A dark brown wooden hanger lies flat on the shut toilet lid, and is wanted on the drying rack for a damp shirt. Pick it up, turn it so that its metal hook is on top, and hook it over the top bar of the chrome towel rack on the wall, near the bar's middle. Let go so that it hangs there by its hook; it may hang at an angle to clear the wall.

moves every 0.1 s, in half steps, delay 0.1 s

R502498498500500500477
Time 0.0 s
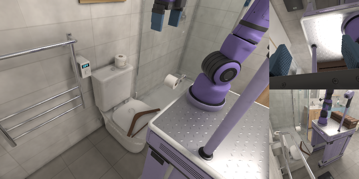C538 R529534380500600501569500572094e630462396

R499506504
R495520513
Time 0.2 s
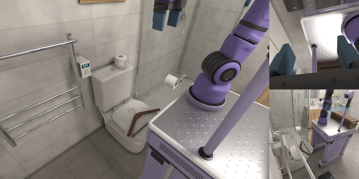C538 R529534380500600501569500572071e630462396

R492536527
R490550537
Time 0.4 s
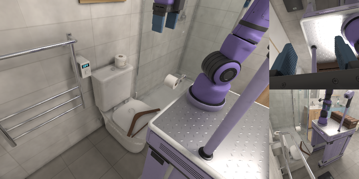C538 R528537382500600501569500572071e629462396

R488564547500498500500
R487576554500496500500
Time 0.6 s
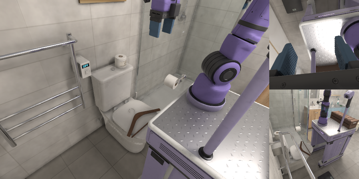C538 R527543387500600501569500572071e627462396

R487582561500496500500
R489584563502494502500
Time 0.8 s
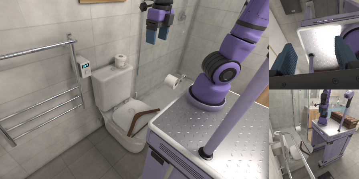C538 R525552393500600500568500574071e622461395

R491584562502492502500
R495584562502490500500
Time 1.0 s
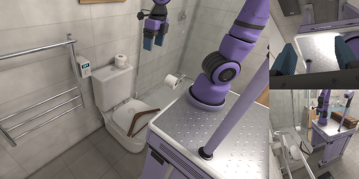C538 R524562401500600500566500575071e616460395

R497586563500488500500
R499586563500486502500
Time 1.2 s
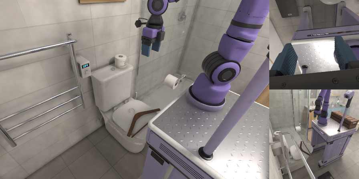C538 R523572407500600501563499578071e609460395

R501586564502484502500
R503586562502482500500
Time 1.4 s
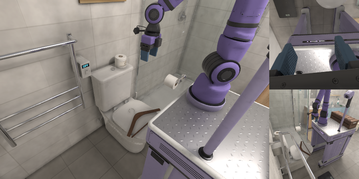C538 R523581415500600500558500581071e600460396

R505586562502480500500
R507586563502480500500
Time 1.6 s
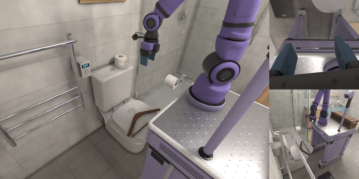C538 R523589420500600500554500584071e589461398

R512586560502480500500
R514588560500478500500
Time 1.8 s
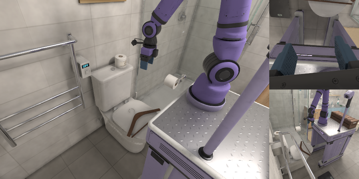C538 R523598427500600500547500588071e579463401

R516586561500478500500
R520586561502478500500
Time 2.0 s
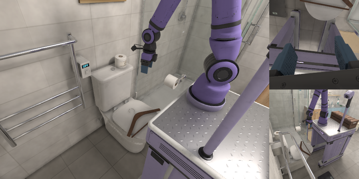C538 R525611435500600500538500593071e568467406

R523586558502478500500
R525588558500476500500
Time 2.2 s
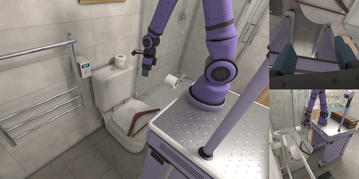C538 R527620442500600500530500595071e559471415

R527586557500476500500
R530586553502476500500
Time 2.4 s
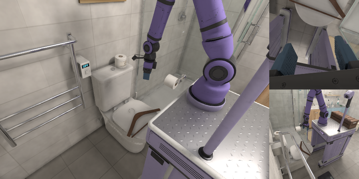C538 R530630448500600500521500598071e552478427

R532588554502476500500
R534588554500474502500
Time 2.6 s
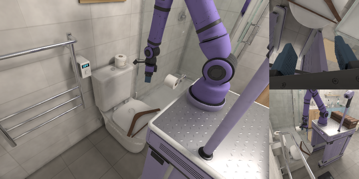C538 R532638453500600500514500599071e548485439

R534586550500474500500
R535588548500474500500
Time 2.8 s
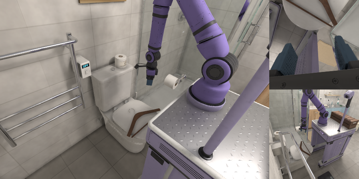C538 R537650460500600500502500600071e545494451

R538588545500472500500
R540590545502472500500
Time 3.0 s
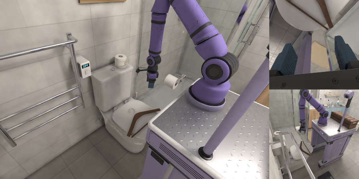C538 R540660466500600500492500600071e543503460

R538588543502474500500
R537590538500476500500
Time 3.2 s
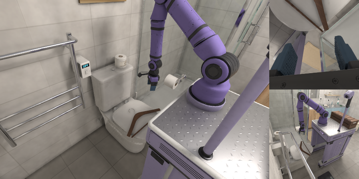C538 R544670470500600500481500598071e542513469

R537592536499482504500e515598573
R536594532498486508500e533600576
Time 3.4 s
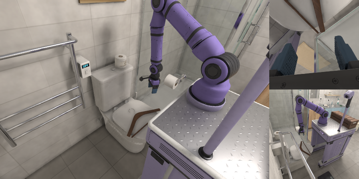C538 R548681475500600499473501596071e542524477

R533596527498490510500e547604577
R528598522498496512500
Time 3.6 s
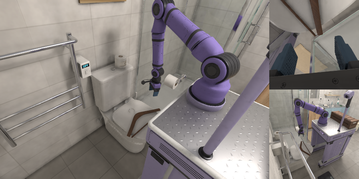C538 R551689478497600499469501595071e545534485

R521592517497500514500
R514580511498500512500
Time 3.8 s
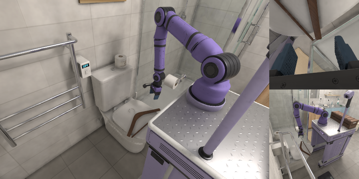C538 R555702481492600497467500595071e551546493

R509564506498500508500
R504548501
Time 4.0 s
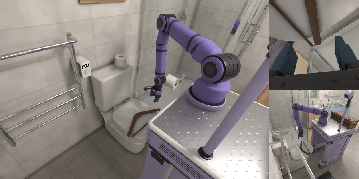C538 R556711482488599496467500594071e557556499

R502530498
hold
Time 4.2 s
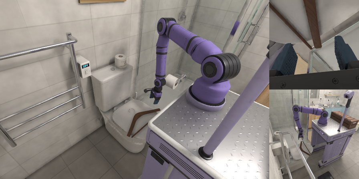C538 R557716482487599495467500594071e559562501

hold
hold
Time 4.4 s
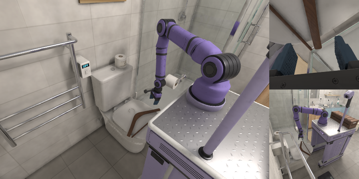C538 R557717482487599496467500595071e559564501

R500498500
R498502498500500502500
R489516494499500504500
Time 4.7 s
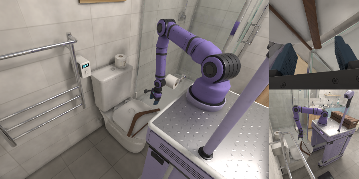C538 R557717482487599496467500595071e559564501

R478532489498500508500
R467548483495500515500
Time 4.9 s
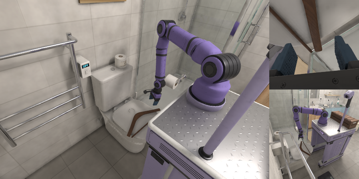C538 R555719481485599495467500594071e559566501

R461560480491500523500
R461572482490500529500
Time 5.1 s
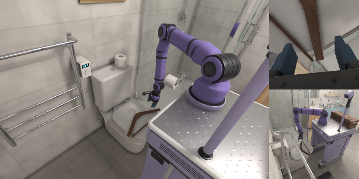C538 R551725479479597492467500595071e562571503

R467576483492500529500
R476572487493500523500
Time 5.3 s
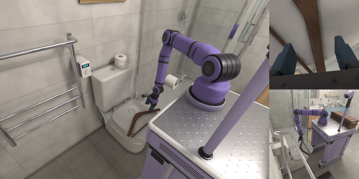C538 R548731478471595490467501595071e572582506

R485560493495500515500
R493542496
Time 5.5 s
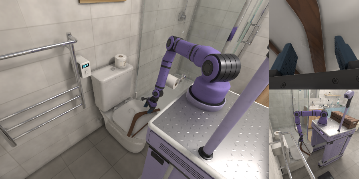C538 R545741476462591486467500594071e583593508

R498526498
R500512498
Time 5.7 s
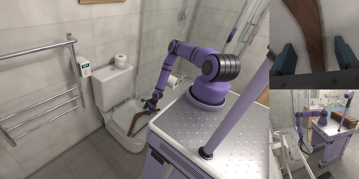C538 R544745476460591486467501594071e587600507

hold
hold
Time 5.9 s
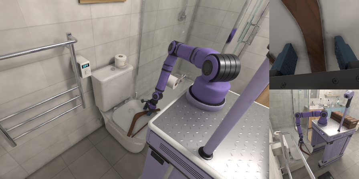C538 R544747476460591486467501595071e588602507

R500498500
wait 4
R500502498
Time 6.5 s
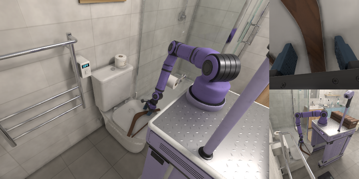C538 R544747476460591486467500595071e588602507

R500506498
R500510498
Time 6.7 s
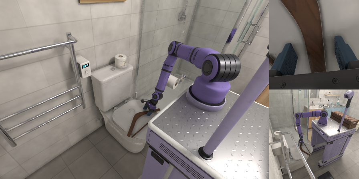C538 R544747476460591486467500595071e588602507

R500510498
R500498498
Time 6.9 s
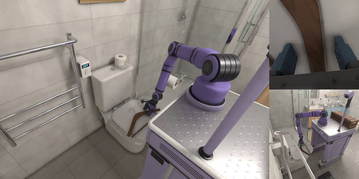C538 R544748476460591486467500595071e588603507

hold
hold
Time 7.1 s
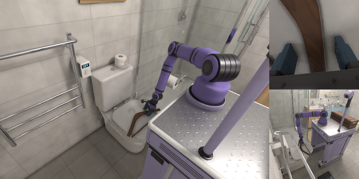C538 R544748476460591486467500595071e588603507

hold
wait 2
R500498498500500500460
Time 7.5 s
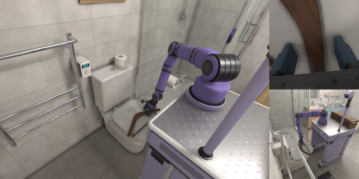C538 R544748476460591486467500595071e588603507

R500498498500500500460
R500498498500500500460
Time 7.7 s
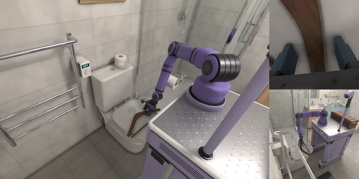C538 R544748476460591486467500595060e588603507

R500498498500500500461
hold
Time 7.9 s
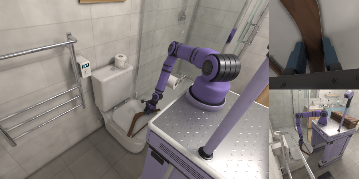C538 R544748476460591486467500595032e588603507

R498486498
R498470498
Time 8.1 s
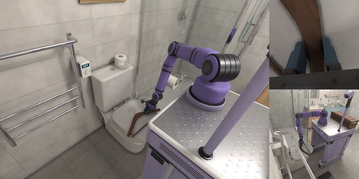C538 R544748476460591486467500595032e588603507

R493450492
R489434483
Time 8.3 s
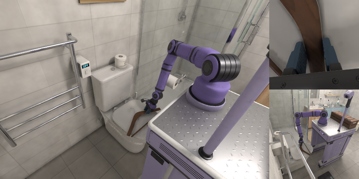C538 R544744476460591486468500595032e586600507

R481422472504500503500
R473412464505502503500
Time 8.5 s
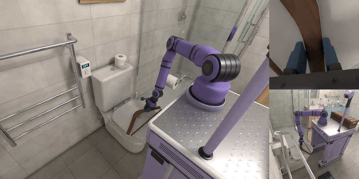C538 R542736474460591487468500595032e583593508

R465406454508504502500
R462408449510504502500e417422477
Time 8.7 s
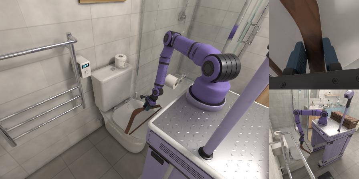C538 R540729471459591489468497595032e575585507

R458414446511504504500e423432470
R454418445513506507500
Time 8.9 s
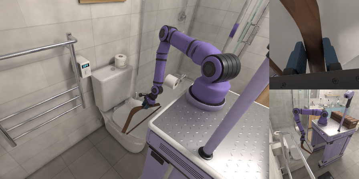C538 R536719465459591493470494595032e565575504

R451420443515508507500
R449420440517508506500
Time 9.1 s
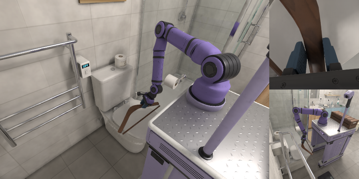C538 R529708458456590500474487596032e556568500

R449420440519508506500
R449422440521508508500e419454436
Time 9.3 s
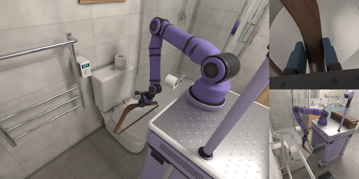C538 R524700451454589508477480595032e546562494

R445424440521508508500e422458433
R443426439521510508500e422458424
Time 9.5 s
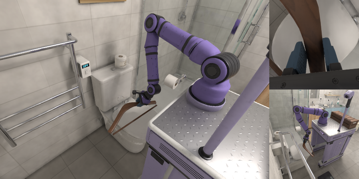C538 R518691445452586516481472594032e537557487

R443426439523510509500e423458417
R443426439523510509500e431456412
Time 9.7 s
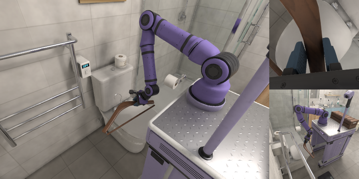C538 R512683439451583525486464592032e528552478

R441428439523510509500e437454409
R439430440523510509500e444454407
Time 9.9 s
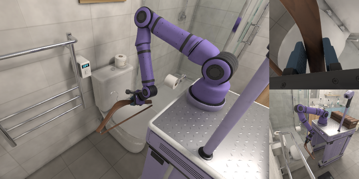C538 R506675432449579534491456589032e520547469

R437430440523508509500e451454404
R437430440521508508500e460454406
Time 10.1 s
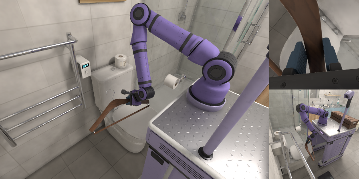C538 R499668426449574543496448585032e514542458

R439432440521510508500e468458410
R435430437523512509500e471460406
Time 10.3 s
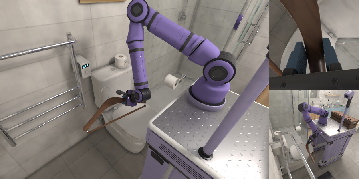C538 R492661419448569550500441581032e509537448

R435430441525510509500e476464409
R434432443525510509500e481470414
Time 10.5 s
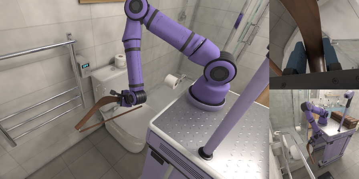C538 R487655414449565556504436577032e506532438

R432432443525510509500e484476419
R430432443524512511500e486482419
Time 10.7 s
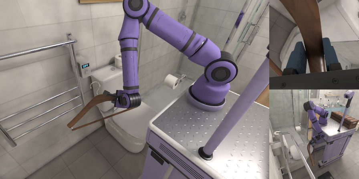C538 R479648408449558564509430570032e504528429

R428432442526512512500e486486419
R428434446529512510500e488494422
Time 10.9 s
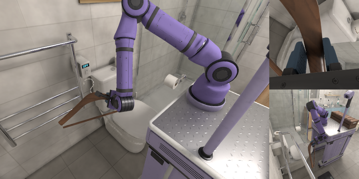C538 R470639400451547573516422561032e503526420

R427434450529512510500e487502426
R425434450530514512500e490502412
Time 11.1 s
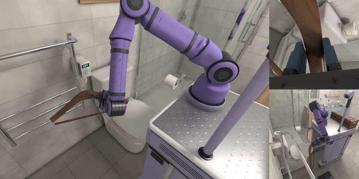C538 R464634396453540579520418554032e501525412

R426438454532514513500e495494385
R427440458534514513500e504494364
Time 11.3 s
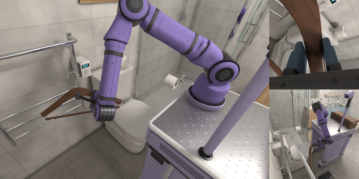C538 R455627391457529585526414543032e500525403

R430442465532514513500e508502365
R429446469532514513500e511516369
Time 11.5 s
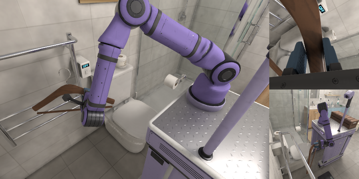C538 R445619385462513591533410527032e500525388

R425448478534514513500e509532379
R421452486532512513500e502548402
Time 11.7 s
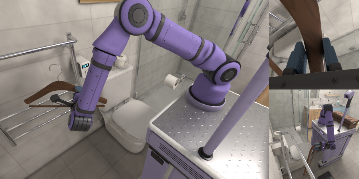C538 R439615383466504594537409517032e501526374

R423460496527510510500e495554438
R430470510521508508500e493552458
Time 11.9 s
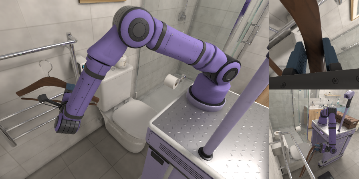C538 R429609381472489595543410502032e502531363

R445480519513504505500e493540476
R465490519
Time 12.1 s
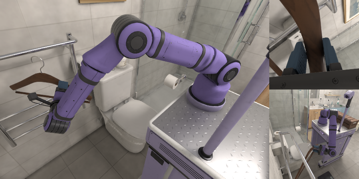C538 R421606382475482595545411494032e501537359

R482496517
R496496509
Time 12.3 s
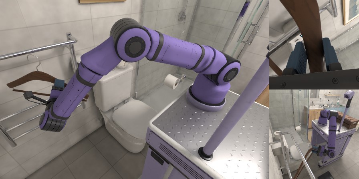C538 R418606384475481595545411494032e500540358

R502496502
hold
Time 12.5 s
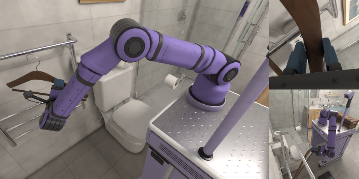C538 R418606384475481595545411494032e500540358

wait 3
R506496501
hold
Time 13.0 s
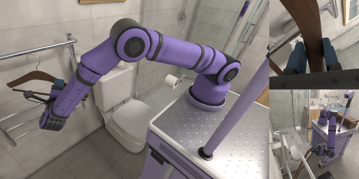C538 R418606384475481595545411494032e500540358

hold
R502496500502500502500
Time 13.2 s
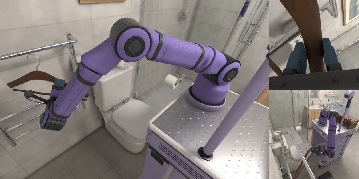C538 R418606385475481595545411494032e500539359

hold
R499492504
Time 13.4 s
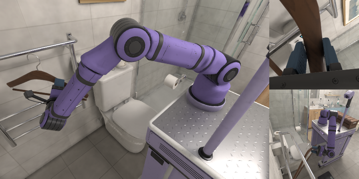C538 R418606385475480595545411493032e500540358

R492478511
R482466517500500502500
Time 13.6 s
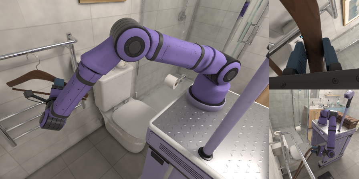C538 R417605385475480595545411493032e500540359

R477458522
R475460523
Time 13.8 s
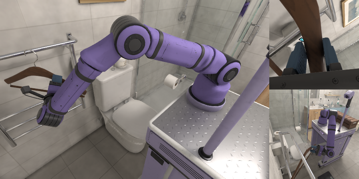C538 R415602387475480595545411493032e500538360

R472470525
R473482523500498502500
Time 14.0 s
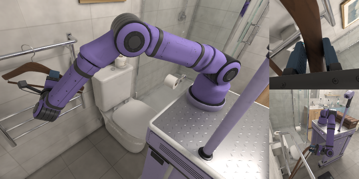C538 R411597390475480595545411493032e500537362

R475490521
R479496520
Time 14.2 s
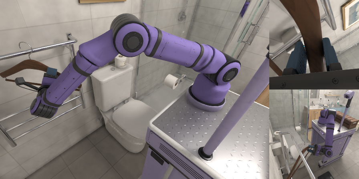C538 R408596392475481595546411494032e499538363

R484504517
R487510516
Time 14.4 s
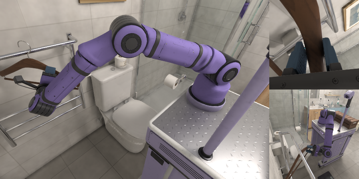C538 R406596394475481595546411494032e498539365

R489512512
R491516512
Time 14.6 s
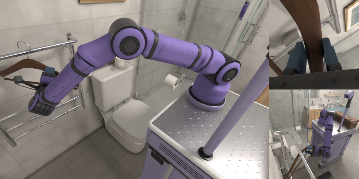C538 R404598396475481595546411494032e497541365

R494520509
R496520507
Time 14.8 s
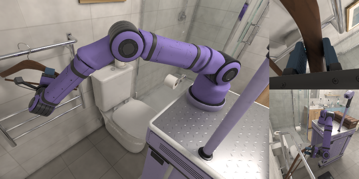C538 R403600397475481595546411494032e496544366

R499520504
R502520500
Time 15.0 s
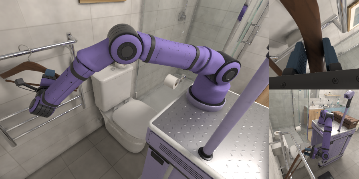C538 R402603398475480595546411494032e495546366

R502514498
R502510500
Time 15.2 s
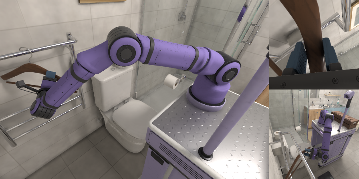C538 R402605398475480595546411494032e495548366

hold
hold
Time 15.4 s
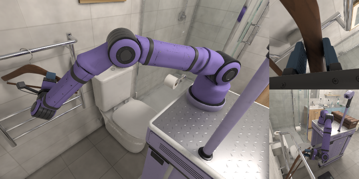C538 R402606398475481595546411494032e495549366

hold
R504496499
R504496499500500500540
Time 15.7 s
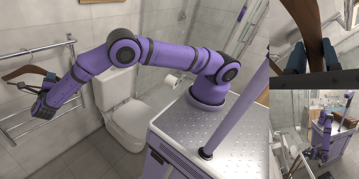C538 R402606398475481595546411494032e495550367

R502496498500500500540
R502496500500500502540
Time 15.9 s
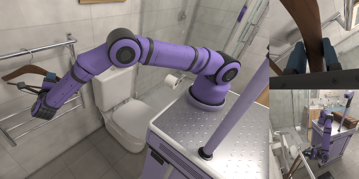C538 R402606398474481595545411494034e495549366

R504498501500500502538
R504498501
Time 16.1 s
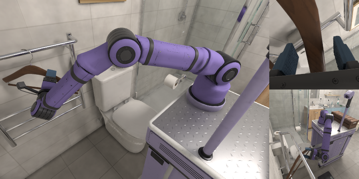C538 R402606398475481595546411494074e495549366

hold
R502498498
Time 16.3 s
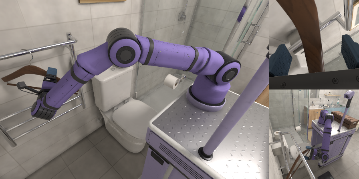C538 R402606398475481595546411494094e495549367

R505498487
R507500469
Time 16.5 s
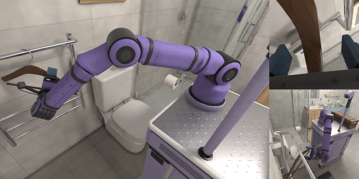C538 R402606398475481595546411494094e495549366

R513502448
R522502433
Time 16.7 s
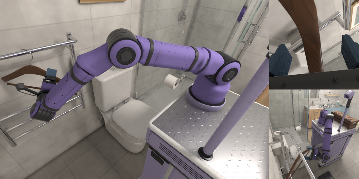C538 R403606395475481595546411494094e495550365

R533502421
R542502417
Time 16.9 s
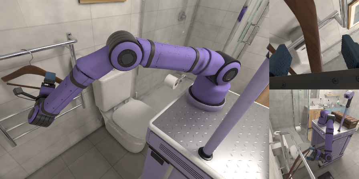C538 R405607388475481595546411494094e496550361

R547500420
R550498427
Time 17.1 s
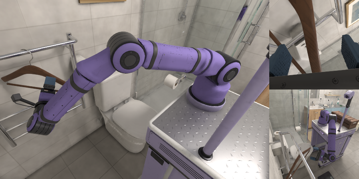C538 R409608379474481595546411494094e497549357

R545500442e522488454
R535498458e522492452
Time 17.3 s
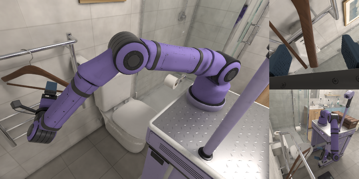C538 R414608370474481595546411494094e499548353

R521496476e515496468
hold
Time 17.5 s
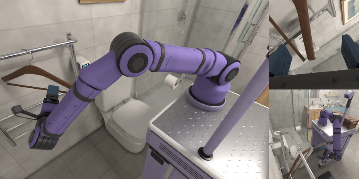C538 R418608366474481595546411494094e502547347

hold
hold
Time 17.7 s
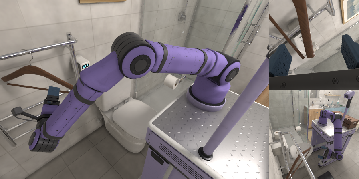C538 R419608365474481595546411494094e503546346

hold
hold
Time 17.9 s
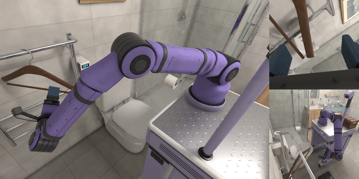C538 R419608365475481595546411494094e503546346

hold
hold
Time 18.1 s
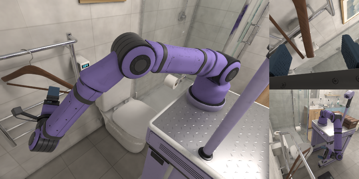C538 R419608365475481595546411494094e503546346

hold
hold
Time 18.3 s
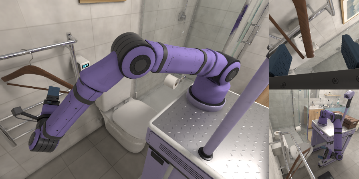C538 R419608365475481595546411494094e503546346

done
